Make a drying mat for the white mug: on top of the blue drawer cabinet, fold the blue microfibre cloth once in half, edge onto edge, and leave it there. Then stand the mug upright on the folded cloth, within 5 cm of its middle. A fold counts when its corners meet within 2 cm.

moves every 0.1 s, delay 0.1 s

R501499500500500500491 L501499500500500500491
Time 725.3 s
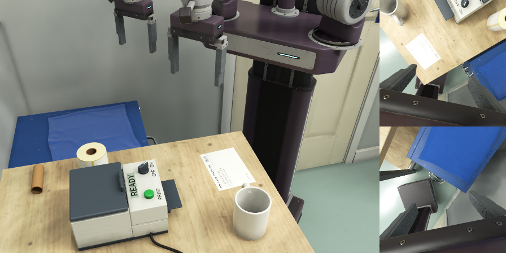C537 R457632527500600500414500550110e498516539 L503615448500600500414500551110e558531476

R499500503500502500500 L495500507500502501500
R495501507500506500478 L484502517499506502478
R491502510500509500500 L474505527498510503500
R489504512500511500485 L467508533497512504485
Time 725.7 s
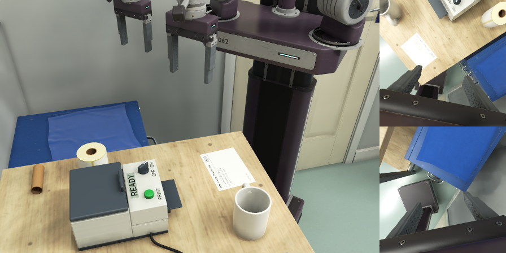C537 R454632529501600500418500557088e495517539 L497616454498600499418499557088e555532478

R488505514500512501500 L464510534497513504500
R487506514500513501485 L464512534497514504485
R487508514500514500500 L465515533497514505500
R487509513501515500483 L465517533497515506483
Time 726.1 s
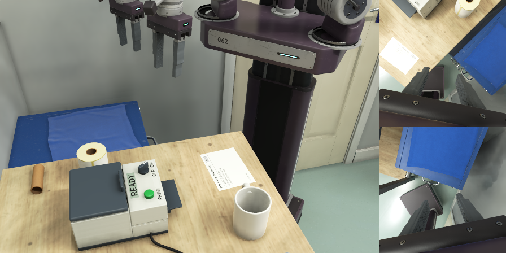C537 R448636535501600499430501572058e490519541 L481621469492600495431498573058e547539485

R487511513501515501500 L466520532497516506500
R487512513501515501489 L467522530497516506489
R487513512500515501500 L468524528497516506500
R489514511500516500500 L470525525497517506500
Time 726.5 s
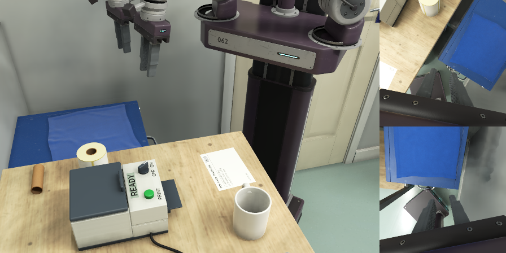C537 R442641541500600500448500585030e482523543 L466631482484598493450498587030e539549492

R490515510500516500500 L474527522497517506500
R490516509501515501500 L477528518497517507500
R492516507501515501500 L481528514497515506500
R494515505500516501500 L485528511498513505500
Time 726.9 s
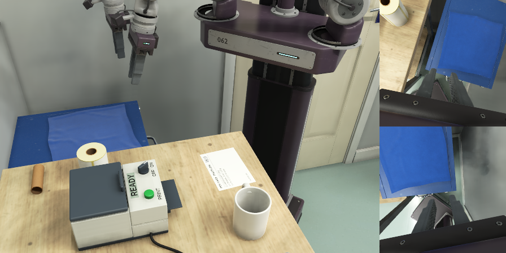C537 R437648545500600500469500595030e475528545 L456643490475597493473500596030e534559496

R496515504500512501500 L488527507499508504500
R496514502500507501500 L492526504499504502500
R498510501 L496519502500501501500
R500504500 L499509501
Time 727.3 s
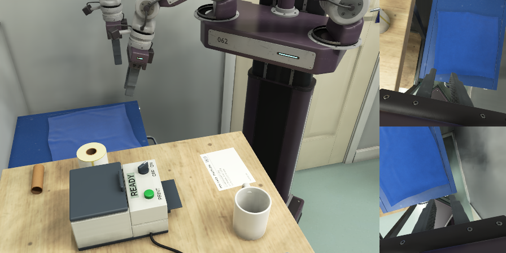C537 R435655546500600500481500598030e470533545 L452654492472596494480500598030e532568497

R502500500500500500500
hold
hold
hold
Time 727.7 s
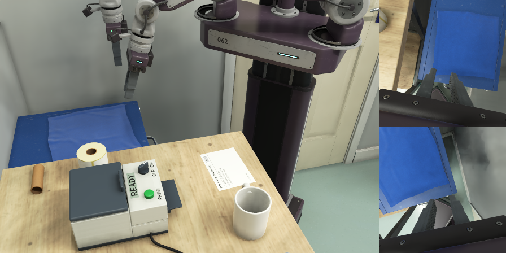C537 R436655546500600500482500598030e470533545 L451654492471596494480500598030e532568497

hold
R501498500 L502498500
R502498500 L503498500
hold
hold
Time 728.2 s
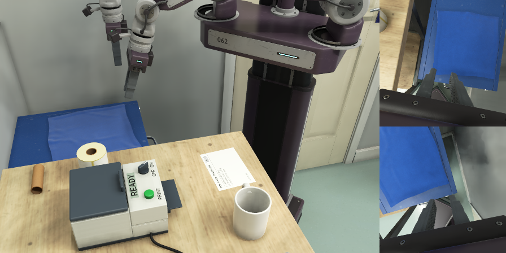C537 R436655546500600500481500598030e470533545 L452654492471596494480500598030e532567497

hold
hold
R501503500e499505500 L501503500e499506501
R501509500e499511500 L502509500e499512500
R501515500e500517500 L502515500e500518500
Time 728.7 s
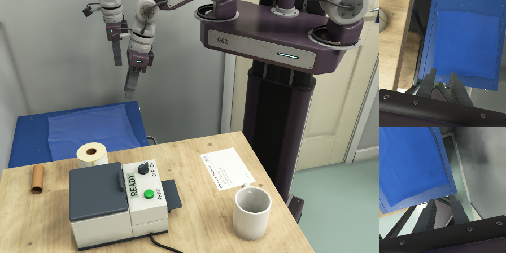C537 R436656546500600500481500598030e470535545 L452655492471596494480500598030e532570497

R501520500e499522500 L501520500e500523500
R501525500e497525500 L501525500e499527501
R501526500e496526500 L502526500e499527501
R501525500e497525500 L502525500e499526500
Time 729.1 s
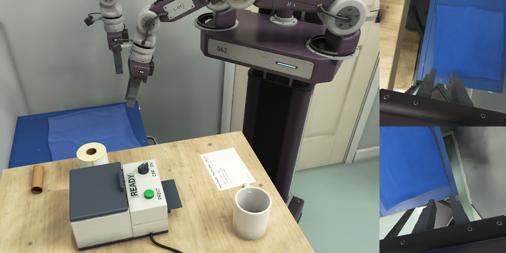C537 R436666546500600500481500598030e470545545 L452665492471596494480500598030e532579497

R501522500e499523500 L502522500e499524500
R502520500e500522500 L501520500e500524500
R502519500e500521500 L501520500e500524501
R501520500e499522500 L502520500e500523501
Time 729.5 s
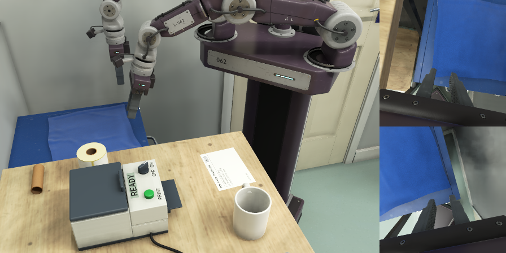C537 R436676546500600500481500598030e469554545 L452675492471596494480500598030e532589497

R501520500e499522500 L502520500e500522501
R501520500e499522500 L501520500e500523500
R501520500e499522500 L501520500e499523500
R501519500e500521500 L502519500e500522501
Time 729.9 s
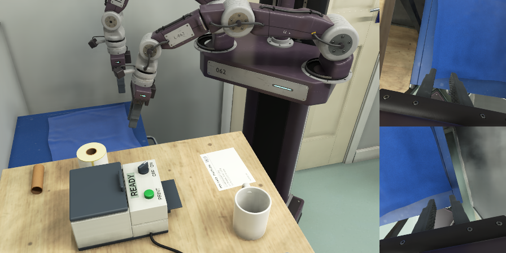C537 R436685546500600500481500598030e469563545 L452684492471596494480500598030e532598497

R501520500e500522500 L502520500e500523501
R501519500e501521500 L502519500e500523501
R501514500e503518500 L501514500e500520501
R501507500e502511500 L501507500e500512501
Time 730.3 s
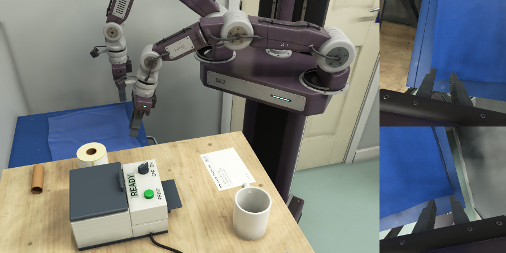C537 R436693546500600500481500598030e470572545 L452693492471596494480500598030e532607497

hold
hold
L502500500
hold
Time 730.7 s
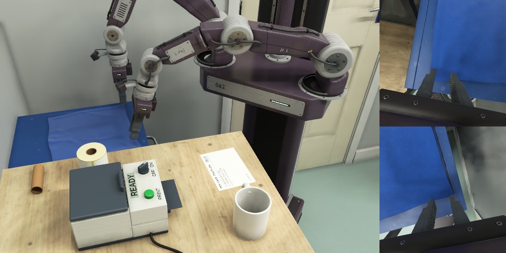C537 R436694546500600500481500598030e471572545 L452694492471596494480500598030e532607497

hold
R503510500 L502510500
R504520499 L502520500
R503521499500501500500 L502521500500501500500
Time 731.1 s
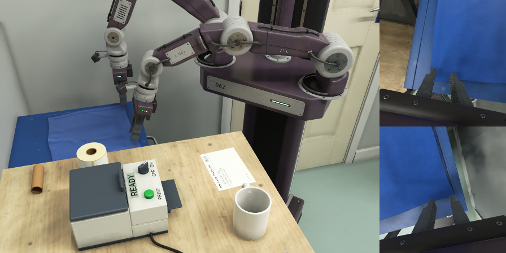C537 R436699546500600500481500598030e468575545 L452698492471596494480500598030e531610497

R502516499500501500493 L502516500500501500493
R502508498 L502509501
R502502497500500501486 L501502503500500500486
R502500496 L501500504
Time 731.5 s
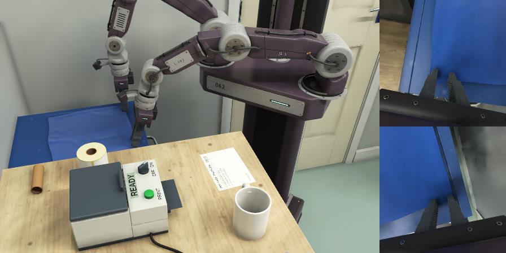C537 R437703545500600500482500598016e466578545 L452702493471596495481500598016e531613497

R502500496500500500493 L500500505500500500493
R502500496 L500500505
R501500496500500500495 L501500504500500500495
R501500496 L501500503
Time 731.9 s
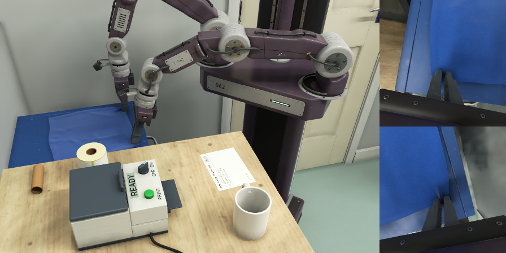C537 R437703543500600500482500598004e466578544 L452702495472596494481500598003e531614498

R502500497 L501500503
R502500498
L501500501
hold
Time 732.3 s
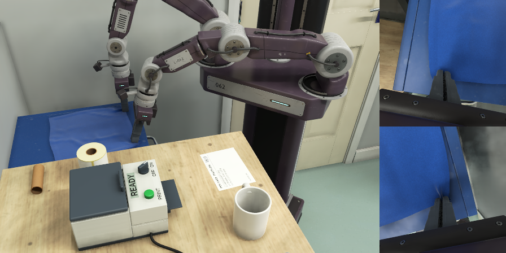C537 R437703542500600500482500598004e466578543 L451702496472596494481500598003e531614498

hold
R501489500 L501490500
R501478500 L501480500
R501473500 L502475500
R501475500 L502476500
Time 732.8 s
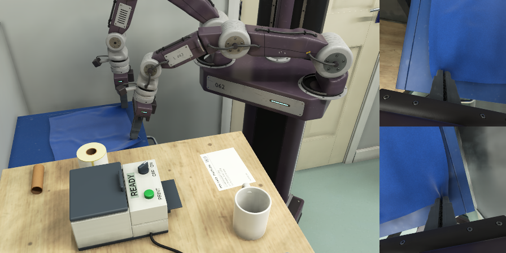C537 R437696542500600500482500598004e470573543 L451696496472596495481500598003e531610498

R501484500 L502485500
L501495500
hold
hold
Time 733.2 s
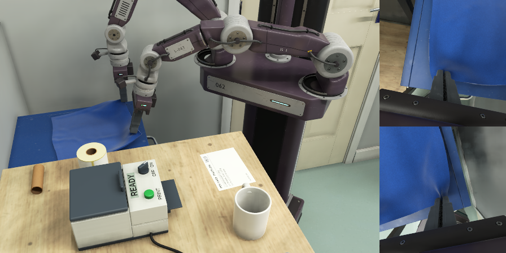C537 R437692542500600500482500598004e472571543 L451692496472596495481500598003e532608498

hold
hold
R505485500 L503484499500501501500
R508471500500501500500 L505469499
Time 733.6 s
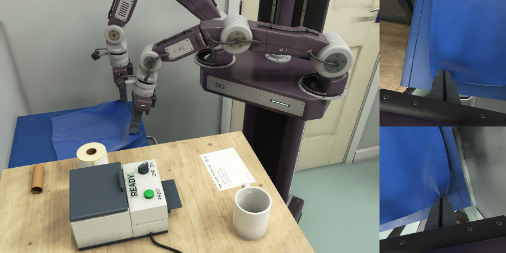C537 R438690542500600500482500598004e474569543 L451690496471596495481500598003e532606498

R513459500500502500500 L509458499500502501500
R515454501500503500500 L512453499499502501500
R515451501500503499500 L513449499499502501500
R513450501500503499500 L513449500500503501500
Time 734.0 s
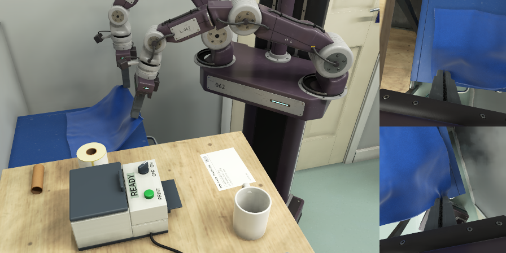C537 R443672542499600500486500599004e490559544 L455671495469595495484500599003e538590498

R511450500 L511449500500503501500
R509450500500502499500 L510450499500502501500
R507449499500503499500 L508450498500502501500
R505451499 L505451498500502500500
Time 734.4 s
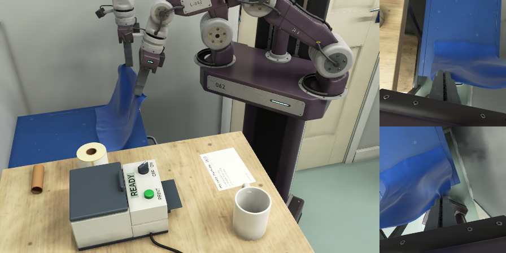C537 R446650542499600500489500599004e504554544 L459650495466594496488500599003e545579497

R503457498500502499500 L502457498500502500500
R501466498 L500466498
R500480499 L500481498
L500494499
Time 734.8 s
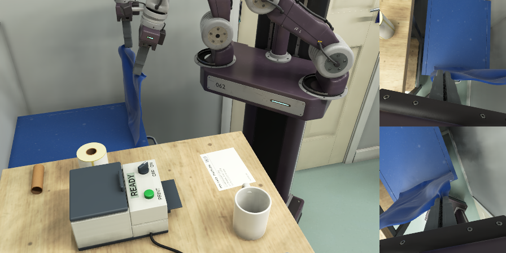C537 R447636542500600500491500600004e509553544 L459635494466594497489500599003e545579497

hold
L501499500500501501500
hold
L502499500
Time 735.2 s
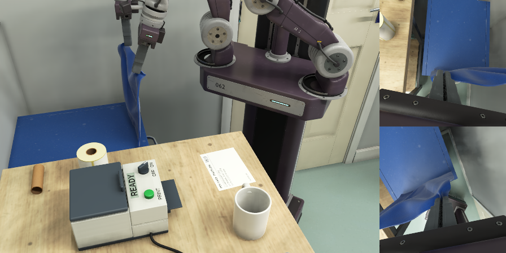C537 R447636542500600500491500600004e509553544 L459635494466594497490500600003e546579497

hold
hold
hold
hold
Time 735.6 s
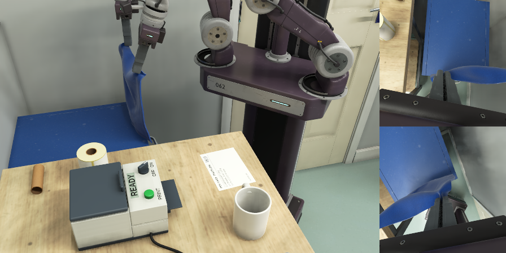C537 R447636542500600500491500600004e509553544 L459635494466594497490500600003e546579497

hold
hold
hold
hold
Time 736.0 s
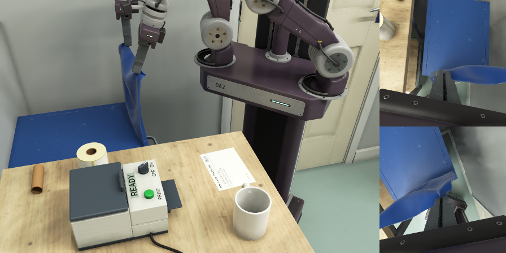C537 R447636542500600500491500600004e509553544 L459635494466594497490500600003e546579497

hold
hold
hold
hold
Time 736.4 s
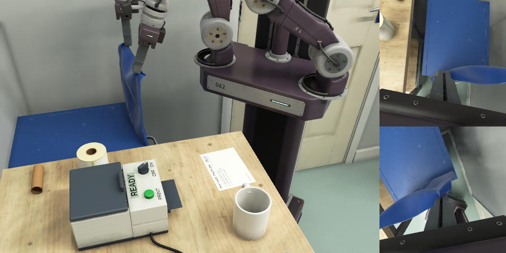C537 R447636542500600500491500600004e509553544 L459635494466594497490500600003e546579497

hold
hold
hold
hold
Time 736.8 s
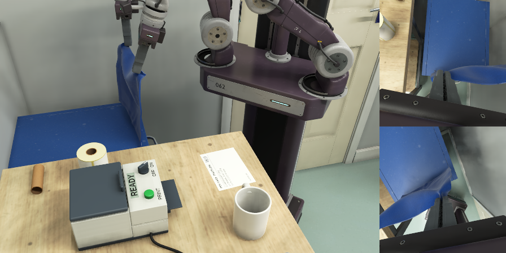C537 R447636542500600500491500600004e509553544 L459635494466594497490500600003e546579497

hold
hold
hold
hold
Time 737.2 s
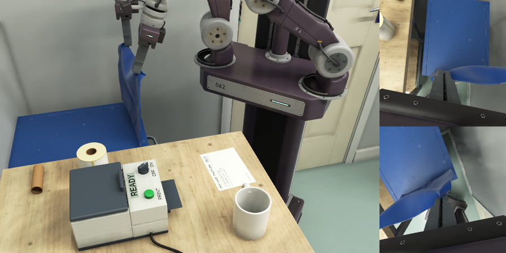C537 R447636542500600500491500600004e509553544 L459635494466594497490500600003e546579497

hold
R493509497 L491510497499500504500
R484519495 L480520493499500509500
R476526493 L472527491499500511500
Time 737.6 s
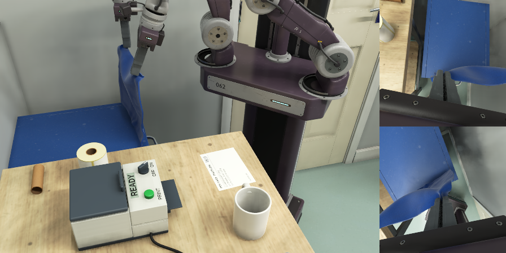C537 R444640541501600500491500600004e504554544 L455639493461592496490500600003e545579496

R472527492 L469529490499500511500
R471528492 L468530489499500511490
R471528492 L469530489499500511500
R471527491 L470530490499500510500
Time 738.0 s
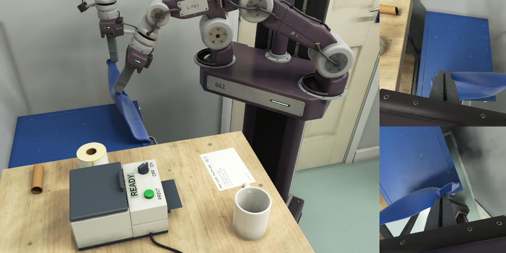C537 R431652538501600500491500600004e489559542 L441652489448585495490500599002e540586495

R471527491 L470530490498500510500
R471528492 L470531490498500510500
R471529492 L471532490499500510500
R472530493 L472533491499500511500
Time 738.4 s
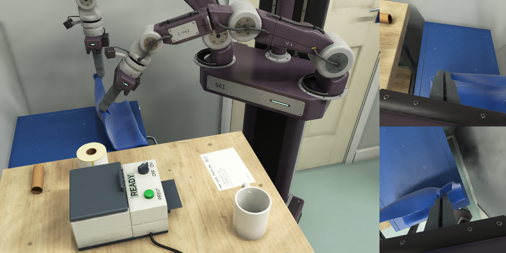C537 R418665534501600500491500600004e475569540 L429666485438578494490500599002e534601493

R475530493 L475532492499500512500
R481528495 L481530493498500512500
R489524497 L489525496499500510500
R507515502 L505515501500500502500
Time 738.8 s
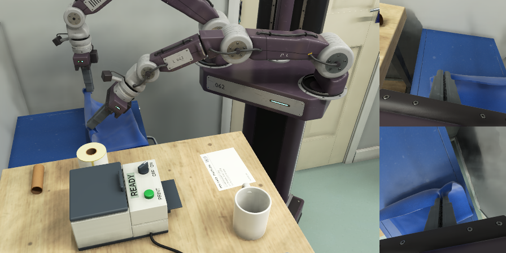C537 R410677532501600500491500600004e465578538 L420679482427568493490500599002e531614492

R525507507 L522506506500500493500
R537505511 L535502510501500486500
R542508512 L541504511502500482500
R540512511 L541509511502501481500
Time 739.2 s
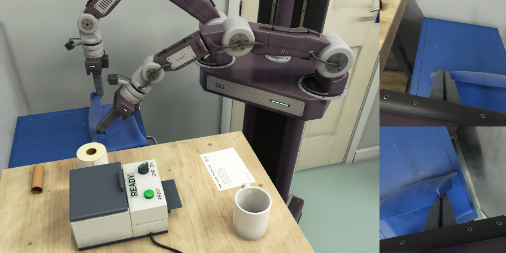C537 R423681536499600500491500600004e472572540 L431682485438578494489500599002e533605493

R534515509 L537512510502501481500
R527515507 L529513508502500483500
R520512506 L522511506501500486500
R511506503 L513506504501500492500
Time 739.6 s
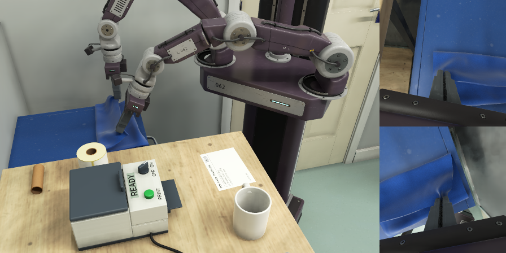C537 R434688539500600500491500600004e474569542 L443687489458591496490500599002e533605494

L506502501
R501499500 L503500500500500499500
L502499500
hold
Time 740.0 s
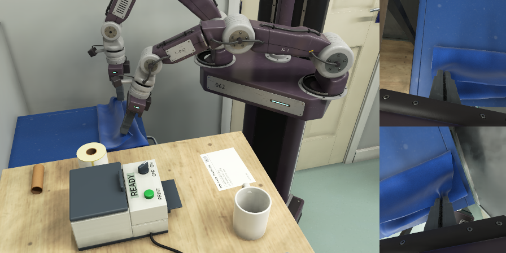C537 R435689539500600500491500600004e474569542 L445688489461592496490500599002e532606494

R502497500 L501497500
R504485500 L503485500
R506471501 L505469500
R511460502 L509457501500500499500
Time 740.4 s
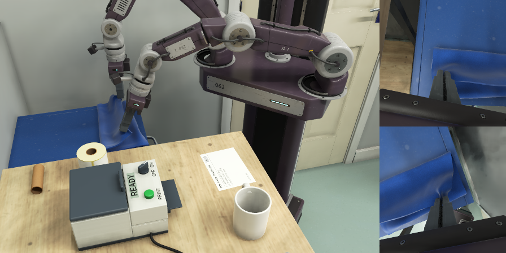C537 R436683539499600500491500600004e478566542 L445682489461592496490500599002e534601494

R515455503 L513451503
R517453504 L516448504
R518453504 L517448504500500499500
R519453504 L518449504500500498500
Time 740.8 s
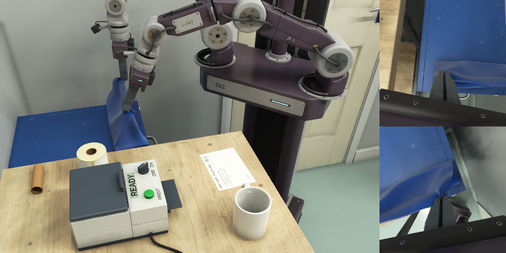C537 R442663541499600500491500600004e494557544 L451660490462592496490500599002e540587495

R519454504 L519450504
R518454503 L518451503
R516456503 L516453502500500498500
R512462502 L513460502
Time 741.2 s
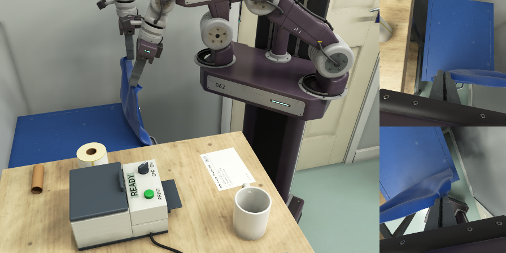C537 R449644542499600500491500600004e510553545 L458640492463593496490500599002e546578496

R507470501 L509469501
R504483500 L504482500
R502494500
hold
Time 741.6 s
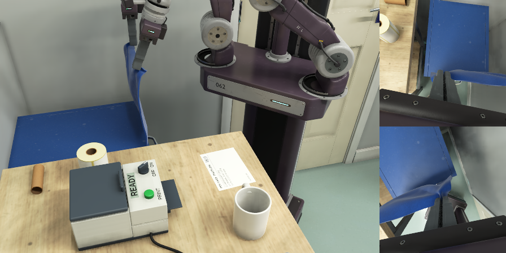C537 R451636542500600500491500600004e513552545 L460631492464593496490500599002e547577496

hold
hold
hold
hold
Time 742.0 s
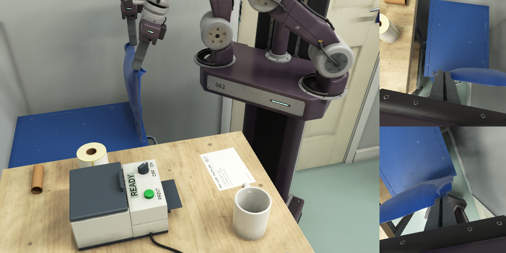C537 R451636542500600500491500600004e513552545 L460631492464593496490500599002e547577496

hold
hold
hold
hold
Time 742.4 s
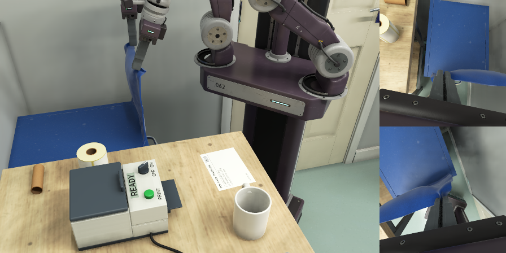C537 R451636542500600500491500600004e513552545 L459631492464593496490500599002e547577496

hold
hold
hold
hold
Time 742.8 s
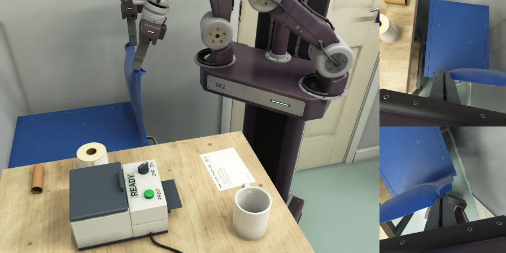C537 R451636542500600500491500600004e513552545 L459631492464593496490500599002e547577496

hold
hold
hold
hold
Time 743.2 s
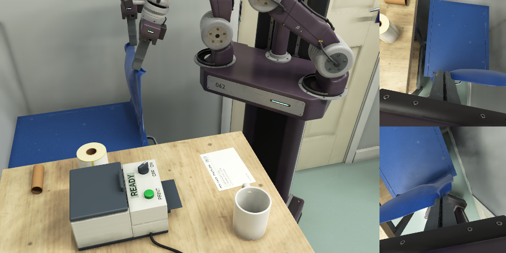C537 R451636542500600500491500600004e513552545 L459631492464593496490500599002e547577496

hold
hold
hold
hold
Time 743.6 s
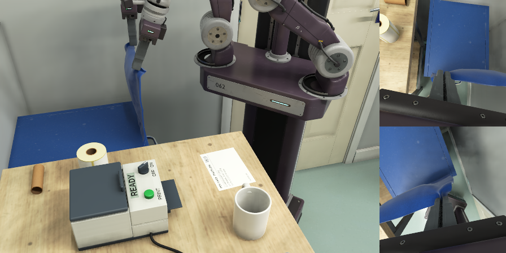C537 R451636542500600500491500600004e513552545 L459631492464593496490500599002e547577496

hold
hold
hold
hold
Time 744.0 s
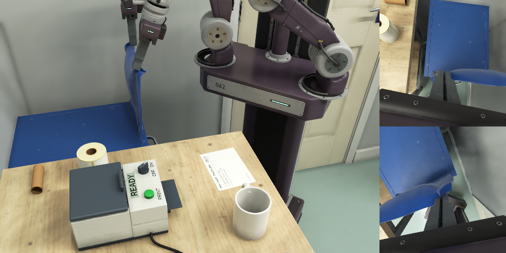C537 R451636542500600500491500600004e513552545 L459631492464593496490500599002e547577496

hold
hold
hold
hold
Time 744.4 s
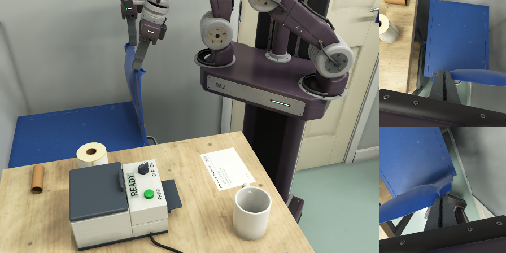C537 R451636542500600500491500600004e513552545 L459631492464593496490500599002e547577496

hold
hold
hold
hold
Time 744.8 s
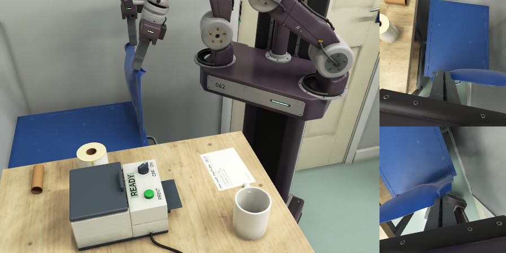C537 R451636542500600500491500600004e513552545 L459631492464593496490500599002e547577496

hold
hold
hold
hold
hold
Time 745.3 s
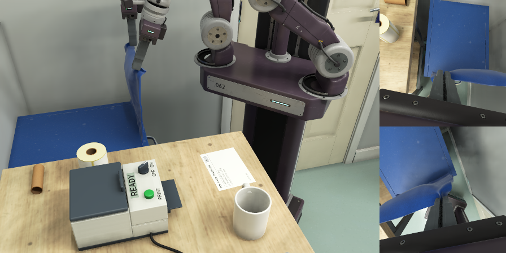C537 R451636542500600500491500600004e513552545 L459631492464593496490500599002e547577496

hold
hold
hold
R507499500 L507499501
R513499501 L514499502
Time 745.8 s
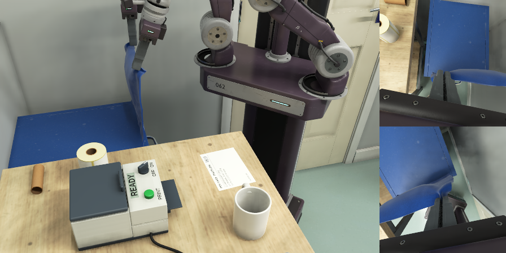C537 R452636543500600500491500600004e514552545 L460631492464593496490500599002e548576496

R519499503 L520501503
R522500505 L522504505
R522504506 L522509506
R519509506 L520513505
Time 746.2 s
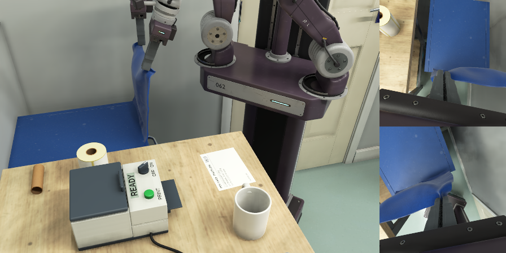C537 R460637544499600500491500600004e522552545 L468634494464593496490500599002e557568497

R515513504 L516517504
R510516502 L511520502
R503516500 L504521500
R496514498 L496519498
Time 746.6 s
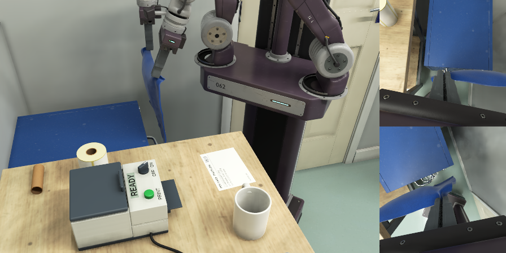C537 R464643546500600500491500600004e523552545 L473642495464593496490500599002e560565498

R487510495 L487513495
R480506493 L480507493
R472502491 L472502491
R467500490 L467500490500500501500
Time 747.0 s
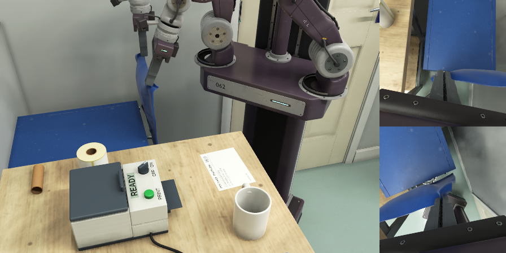C537 R456647543501600500491500600004e514552545 L464646493465594496490500599002e552572497

R461499488 L463499489500500506500
R458498488 L462499488499500512500
R459498488 L461500488498500514500
R461499488 L462501489498500514500
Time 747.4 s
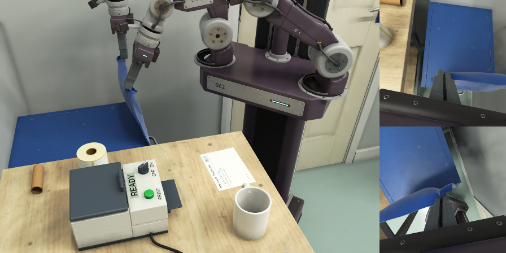C537 R438646538501600500491500600004e498556543 L448646488454589495490500599002e543582495

R463503489 L464506489499500514500
R466508490 L466511490499500514500
R470513491 L469515491499500512500
R474515493 L475517493499500510500
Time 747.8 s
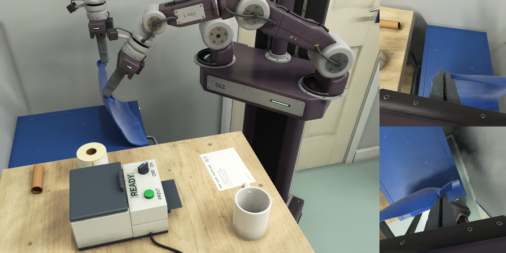C537 R423650534501600500491500600004e484562541 L433651484439579494490500599002e538591493

R485510496 L486511496499500507500
R496503499 L496503499
hold
hold
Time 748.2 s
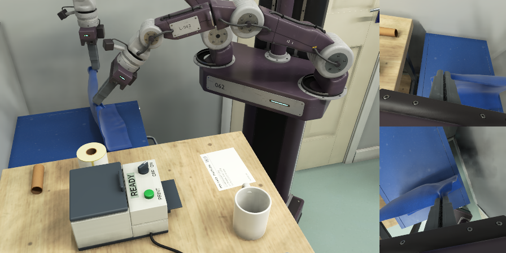C537 R419653533500600500491500600004e480565540 L429654483435575493489500599002e537593492

hold
hold
hold
L501499500
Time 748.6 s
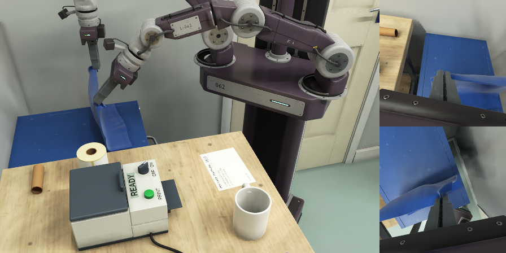C537 R419653533500600500491500600004e480565540 L429654483435575493489500599002e537593492

hold
hold
R501499500
hold
hold
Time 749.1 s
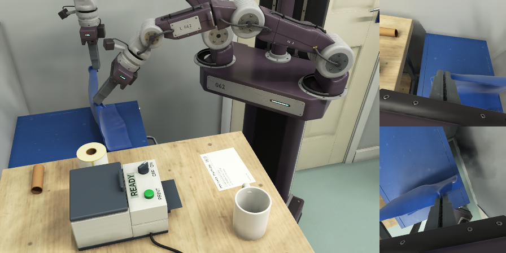C537 R419653533500600500491500600004e480565540 L429654483435575493489500599002e537594492

hold
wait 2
R500500500 L500500500
R491508499 L493507500499499503500
R482518498500498500500 L485516498499498506500
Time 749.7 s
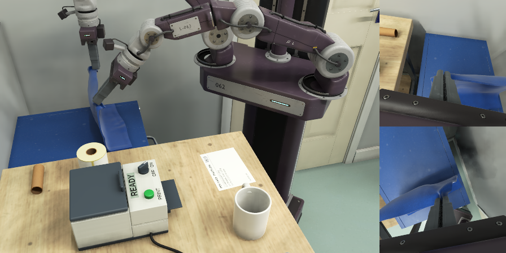C537 R418654533500600500491500600004e478566540 L428656483434575493489500599002e536595492

R475525497500497500500 L479522498499498508500
R473529497500497501500 L478525498498497510500
R474531498500497501500 L481528499498496511500
R476531499500496501500 L484529501498496511500
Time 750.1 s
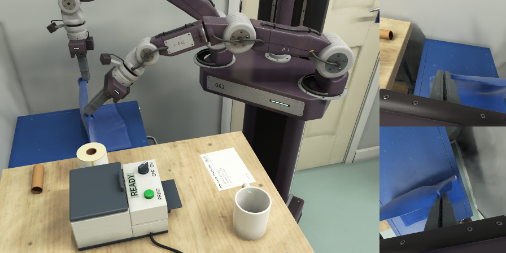C537 R406667531501600500486500599004e466578538 L418667482426566488484500599002e532607494

R480529500500496502500 L488528502498496510500
R487526502500497502500 L493524504499497509500
R504517506 L507516507500499501500
R521509510 L521509510502500492500
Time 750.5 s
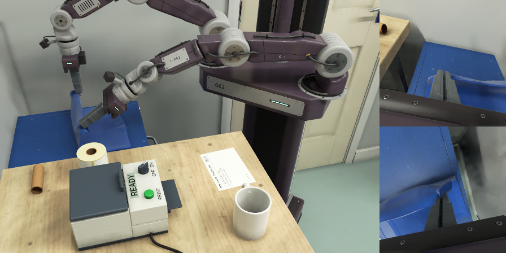C537 R401678532501600500482500598004e460585538 L415678483421559484480500598002e530616496

R534506513 L533506512503500486500
R539509514 L539509514503500483500
R537513513 L539513514503500481500
R532516512 L535517514504500481500
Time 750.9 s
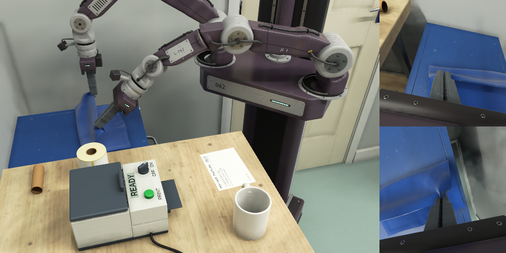C537 R416683538499600500482500598004e467576541 L429681488435575486480501598002e532606497

R525516510 L527517512504500483500
R518513507 L520514508503500487500
R510507503 L512508505502500492500
R504502501 L506503502
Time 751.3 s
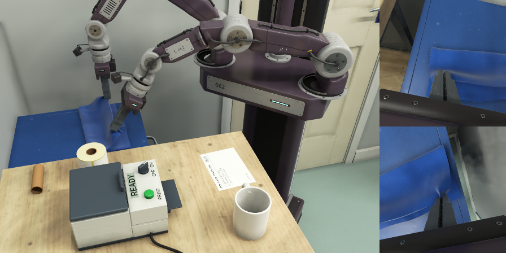C537 R423688541500600500482500598004e469575543 L437688492450586490480500598002e532608498

hold
hold
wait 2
L502498500
L503498500
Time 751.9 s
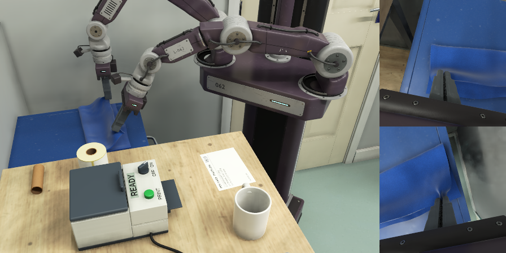C537 R423689541500600500482500598004e468575543 L437688492451587490480500598002e532608498

hold
hold
hold
R508505503 L505505502501500499500
R515512506 L508512504501501497500
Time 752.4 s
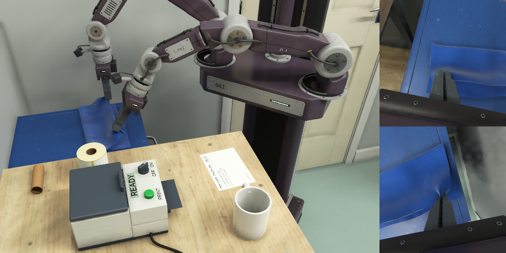C537 R423689541500600500482500598004e468575543 L438688492451587490480500598002e532607498

R516515506500501500500 L510516504501501496500
R512515504 L510516505500501497500
R507515499 L506515507500501498500
R504514494 L502514508
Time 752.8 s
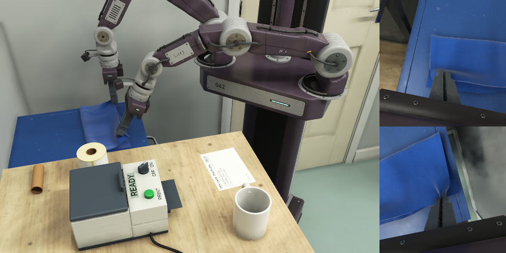C537 R429696543500600500483500599004e467577544 L441695494455589491481500598002e531611499

R503512492 L500513508
R502510493500500500511 L500510506500500501512
R501506499 L502506501
R500501505499500501522 L503501495500500500519
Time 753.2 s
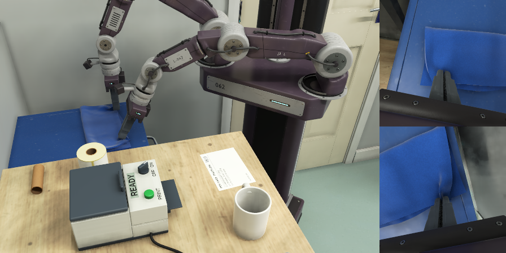C537 R430701540501600501483499599015e464579542 L441700497455589491482500598014e531615500

R499499510 L503499491
R499499512500500500511 L503498489500500500511
R499499512 L503499488
R499497511 L504497488
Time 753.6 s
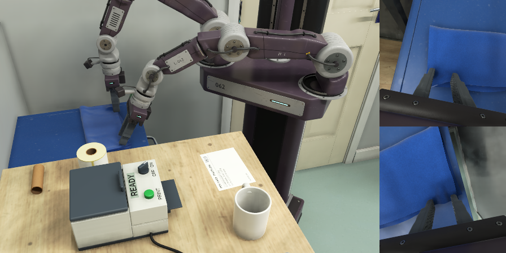C537 R429701544500600500483500599037e464580545 L442700493456589491482500598036e531614498

R500487507 L503488492
R501476503 L502477498
R502470501 L502471500
R502472500 L502472501
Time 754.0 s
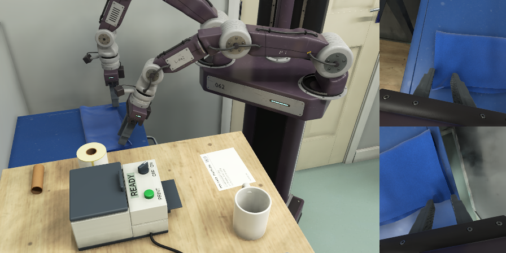C537 R428695547500600500483500599037e468575546 L442694490455589492482500598036e532607497

R501483500 L502483500
R501494500 L501494500
hold
hold
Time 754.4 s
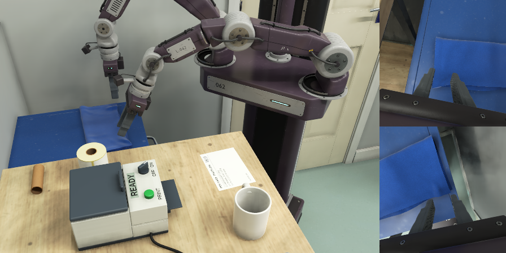C537 R429689547500600500483500599037e471572546 L442688490456589491482500598036e532605497

R503483497 L505483499
R507467492 L509466498501499500500
R514460483499498501500 L516459495502494499500
R519460475498496502500 L523461492503489498500
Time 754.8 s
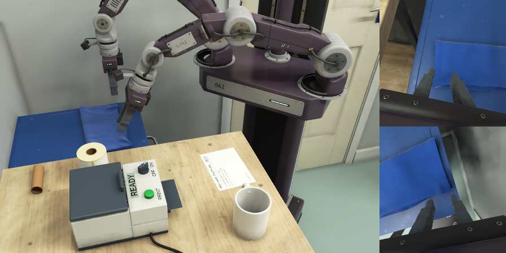C537 R430680545500600500483500598037e478566544 L444679490456589492480499598036e536595496

R523463468497493503500 L529465489504485496500
R526467463496489503503 L534468487505483495500
R528472460496488504500 L540470484505482495500
R529475459496489504509 L544472482505482495500
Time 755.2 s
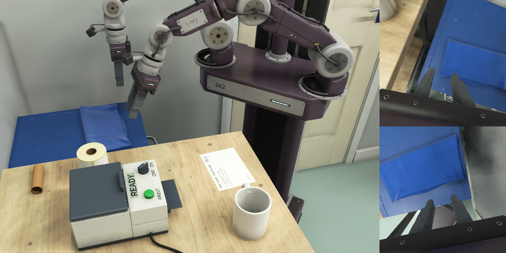C537 R440665531495600496471502596040e495557540 L456665485462592488459495591036e545580495

R531478458495490503500 L548475481505483495500
R531480457495490503507 L550478480505484495500
R531482456496490503500 L551481480505484495500
R532484455496490502507 L552483479504485495500
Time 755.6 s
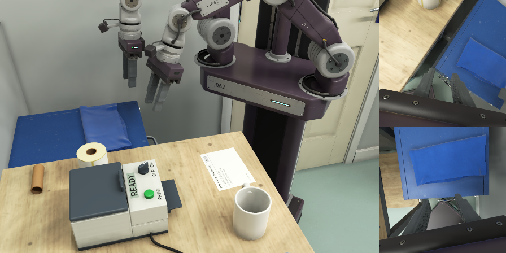C537 R452656513489599490457505590053e510553540 L476654477470595487438491578036e558567492

R532485455496491502500 L552485478504486496500
R533486455496491502506 L552487477504487496504
R533488455495491503500 L552489477503487496500
R533489454495491503506 L553490477503487496513
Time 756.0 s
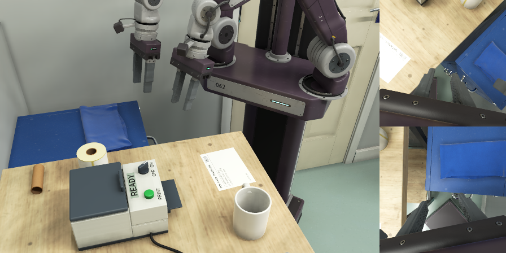C537 R465650494487598484445506583066e517552541 L498648467477597488424490564037e573558490

R533489454496492502500 L553491476503488496500
R533490454496492502506 L552492475503489496510
R533491454496492502500 L552493475503489496500
R533492453496491502506 L553494476503489496508
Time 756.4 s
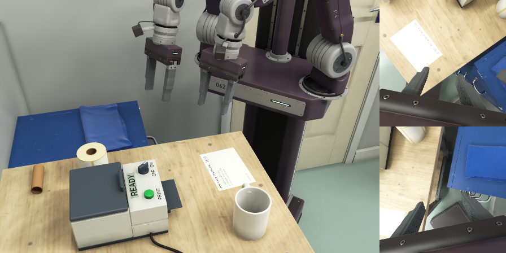C537 R479646475484596478435507576078e518552539 L520645457483598489414491550059e586554490

R534493453496491502500 L552495476503489496500
R534493454496491502507 L552496475503490496508
R533494454496491502500 L552497474502490496500
R533495454496491502506 L552497474502490496508
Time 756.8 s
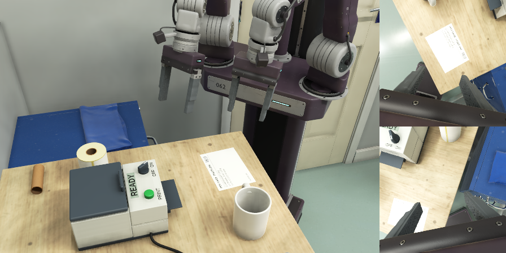C537 R492643456483595472426506567091e518553530 L541643447488599492407492536075e595552491

R534496454496491503500 L551498475502491496500
R534496453495491503506 L551498474502491496508
R533497453495491503500 L551499474502491496500
R533498454496491503500 L551500474502491497507
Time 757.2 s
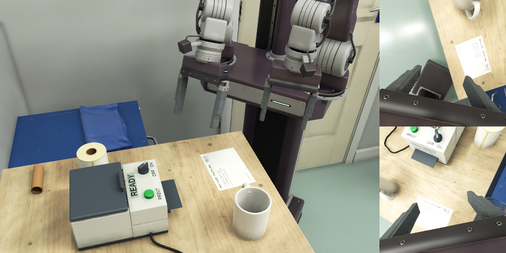C537 R506641436482592466418506557103e521557518 L563642436493600495403494523091e598552491

R533499454496490503500 L551501473502491497500
R534500453495489503500 L551501473502491496507
R534501453495489503500 L550501473502492496500
R533503454495488504500 L549502474501492496505
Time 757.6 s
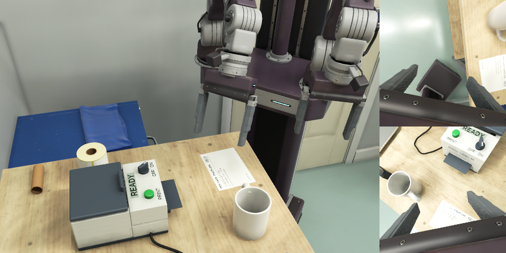C537 R520641417483590459411504545103e526565504 L584642425496600498401496511105e599553484

R532505456494487505500 L545502477501493497500
R530507459494486505500 L537501481501494497500
R524511467495491503500 L522501489
R517514477 L508500496
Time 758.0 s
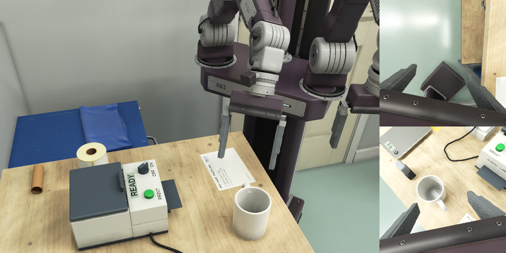C537 R533644398485586451404499528103e532575493 L601643416499600500400499501110e602555476

R508509488
hold
hold
hold
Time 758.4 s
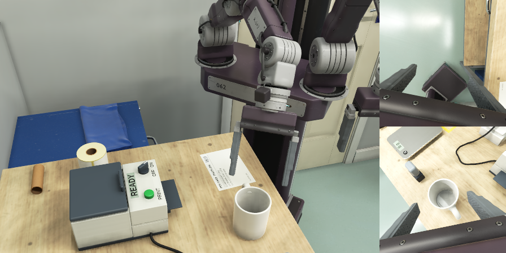C537 R536647394485585449404500527103e533579490 L602643415500600500400500501110e602555476

hold
R500500501
L498499502
R500499501 L497499502
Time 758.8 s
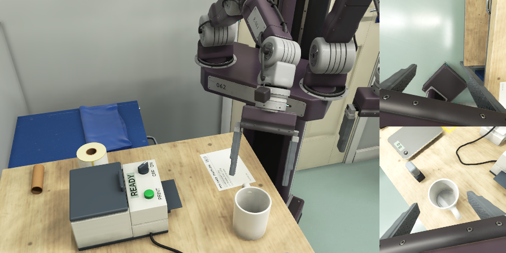C537 R537647394485585449404500527103e533579490 L602643415500600500400500501110e602555476

hold
hold
hold
R498511495
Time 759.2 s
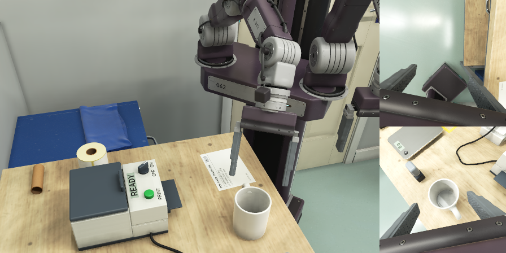C537 R537647394485585449404500527103e533579490 L602643415500600500400500501110e602555476

R496524488
R495531484
R495532483
R495528484
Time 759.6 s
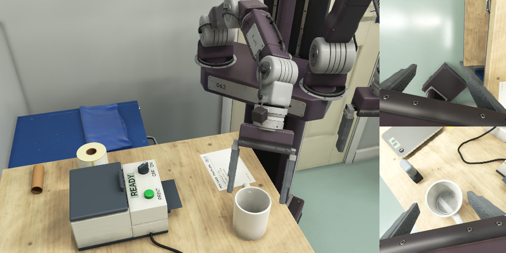C537 R535659387485585449404500527103e533589483 L602643415500600500400500501110e602555476

R496522488
R498512494
hold
R499499501
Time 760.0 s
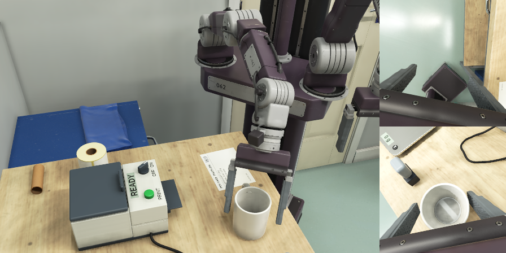C537 R534666383485585449404500527103e533595480 L602643415500600500400500501110e602555476

hold
hold
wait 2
R499498502
hold
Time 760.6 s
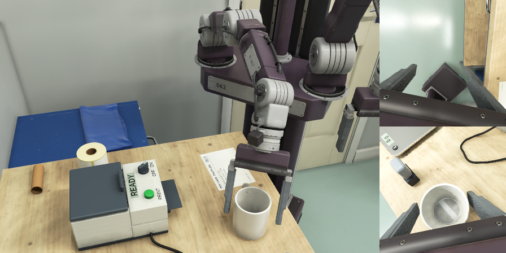C537 R534666383485585449404500527103e532595480 L602643415500600500400500501110e602555476

R499499502
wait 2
R499499501500500500460
R499499501500500500460
R500499502500500500460
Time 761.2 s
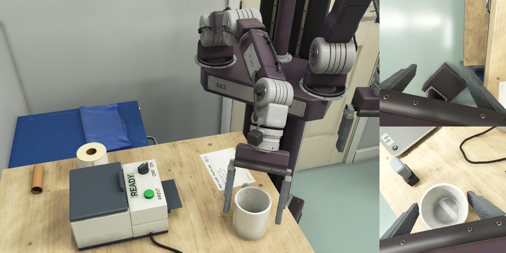C537 R533666383485585449404500527080e532595480 L602643415500600500400500501110e602555476

R500499502500500500490
R500493502500500500490
R500481502500500500490
R500470501
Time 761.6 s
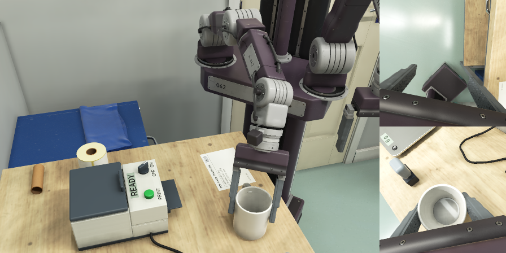C537 R533664384485585449404500527078e532594480 L602644415500600500400500501110e602555476

R500465502
R500473502
R500486501
R499496501
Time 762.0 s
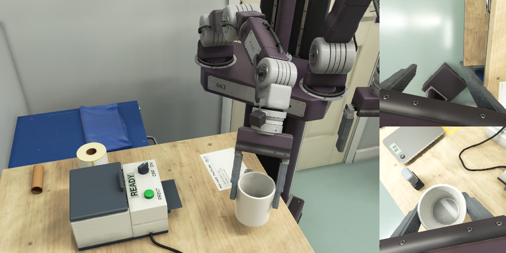C537 R534653384486585449404500527079e532593481 L602643415500600500400500501110e602555476

hold
hold
R490497515
R480496529
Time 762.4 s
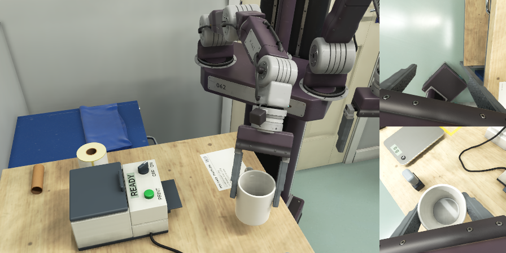C537 R533653384485585449404500527079e531589483 L602643415500600500400500501110e602555476

R473496541
R469497547
R467499548
R466499547502500500500
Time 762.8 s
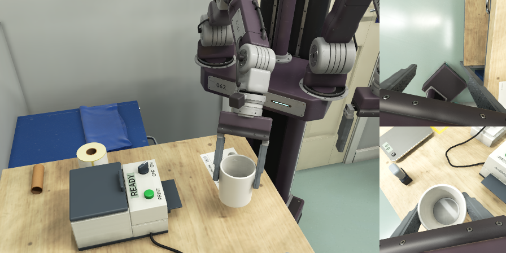C537 R521652400486584448404500527079e525570497 L601643415500600500400500501110e602555476

R465499546
R465499546
R465500547
R464500546
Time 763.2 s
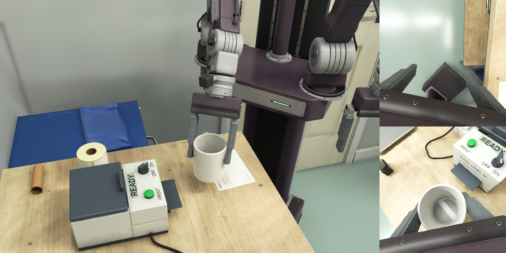C537 R507652419486584448403500526079e518560511 L601643415500600500400500501110e602555476

R464500545
R463501545
R463501545
R463501544
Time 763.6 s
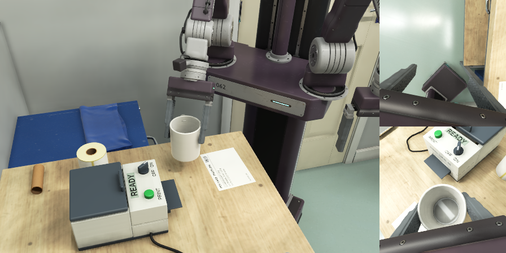C537 R492652438486584448404500526079e514555524 L601643415500600500400500501110e602555476

R462502544
R461503543
R461504543
R461505543
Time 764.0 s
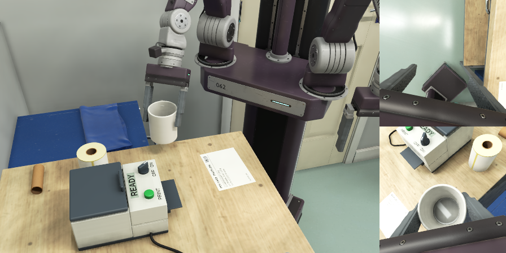C537 R476653456486585448404500526079e512554532 L601643415500600500400500501110e602555476

R462506542
R462507541
R462507541
R461508540
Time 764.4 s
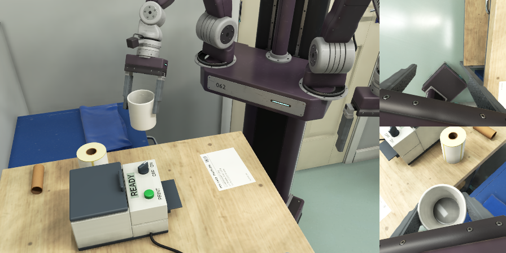C537 R460655474486585449404500526079e506554536 L601643415500600500400500501110e602555476

R461509539
R460510539
R460512538
R461514537
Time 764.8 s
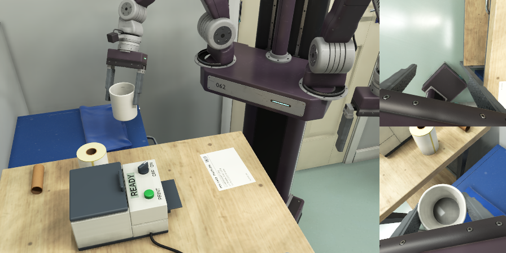C537 R443659491486585449404500526079e494557538 L601643415500600500400500501110e602555476

R462518536
R463522534
R467530530
R473537524
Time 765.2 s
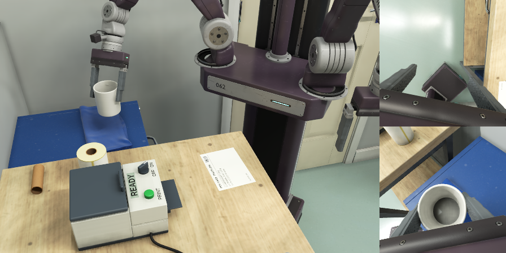C537 R427668505487585449404500526079e478566543 L601643415500600500400500501110e602555476

R483540515
R492537507
R499526501
R501516500
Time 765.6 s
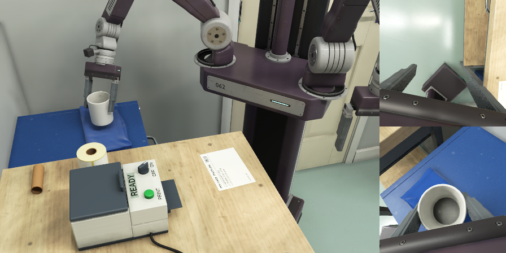C537 R421685511486585449404500527079e467576546 L601643415500600500400500501110e602555476

R501509500
R500505500
hold
R501500500
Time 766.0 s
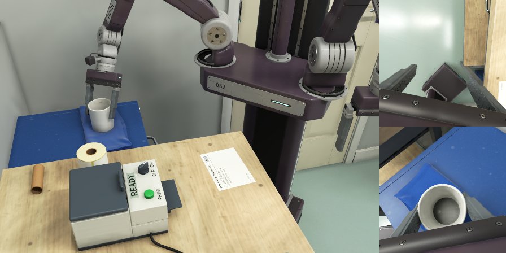C537 R421689511486585449404500527079e466578546 L601643415500600500400500501110e602555476

hold
hold
R500501500500500500524
hold
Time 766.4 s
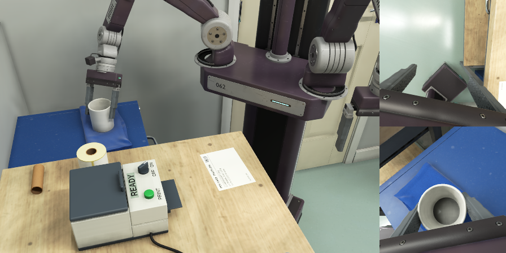C537 R421689511486585449404500527079e466578546 L601643415500600500400500501110e602555476

hold
hold
R501497500
R501486500
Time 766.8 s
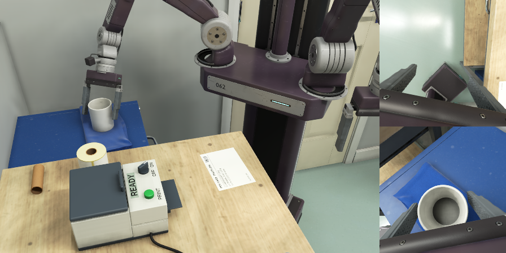C537 R421689511486585449404500527103e466578546 L601643415500600500400500501110e602555476

R501473500
R501463500
R501459500500500500503
R501457500
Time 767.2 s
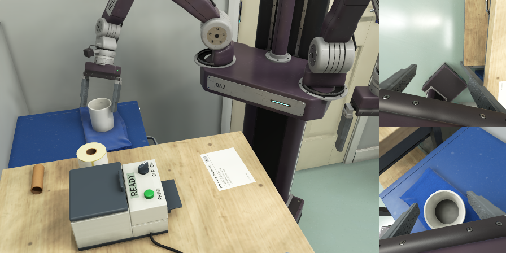C537 R421677511486585449404500527103e473570545 L601643415500600500400500501110e602555476

R501458499500500500508
R501463499
R500470500
R500482500
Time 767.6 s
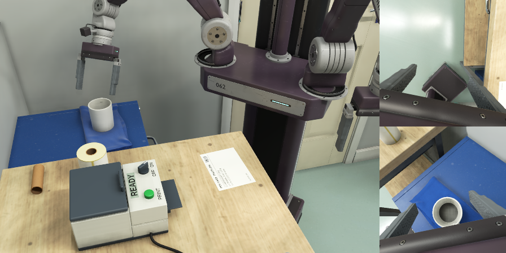C537 R421661511485585450404499527110e482563545 L601643415500600500400500501110e602555476

hold
R500499500
hold
hold
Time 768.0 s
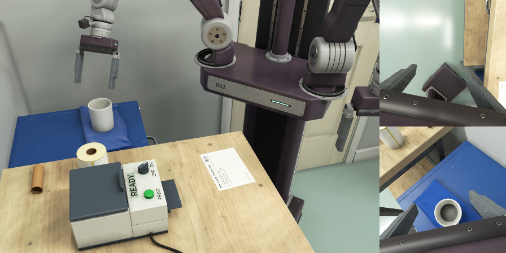C537 R421658511486585449404500527110e483563545 L601643415500600500400500501110e602555476

hold
R501499500
R502499499
hold
R501500500
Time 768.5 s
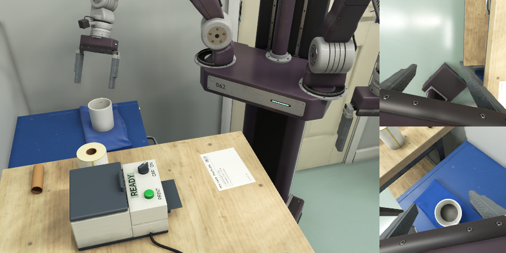C537 R421658511486585449404500527110e483563545 L601643415500600500400500501110e602555476

hold
hold
hold
hold
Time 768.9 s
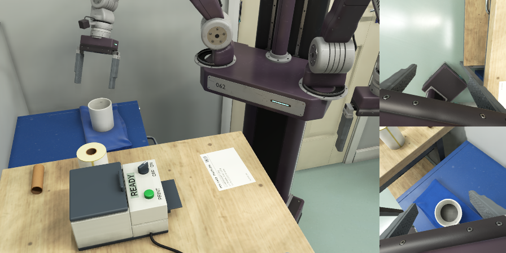C537 R421658511486585449404500527110e483563545 L601643415500600500400500501110e602555476

hold
hold
hold
hold
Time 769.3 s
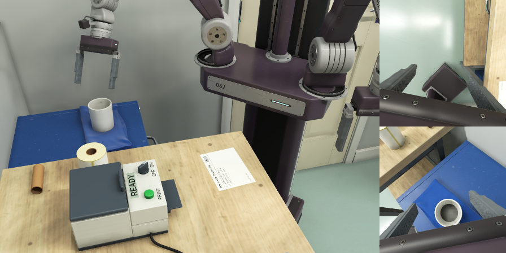C537 R421658511486585449404500527110e483563545 L601643415500600500400500501110e602555476

done
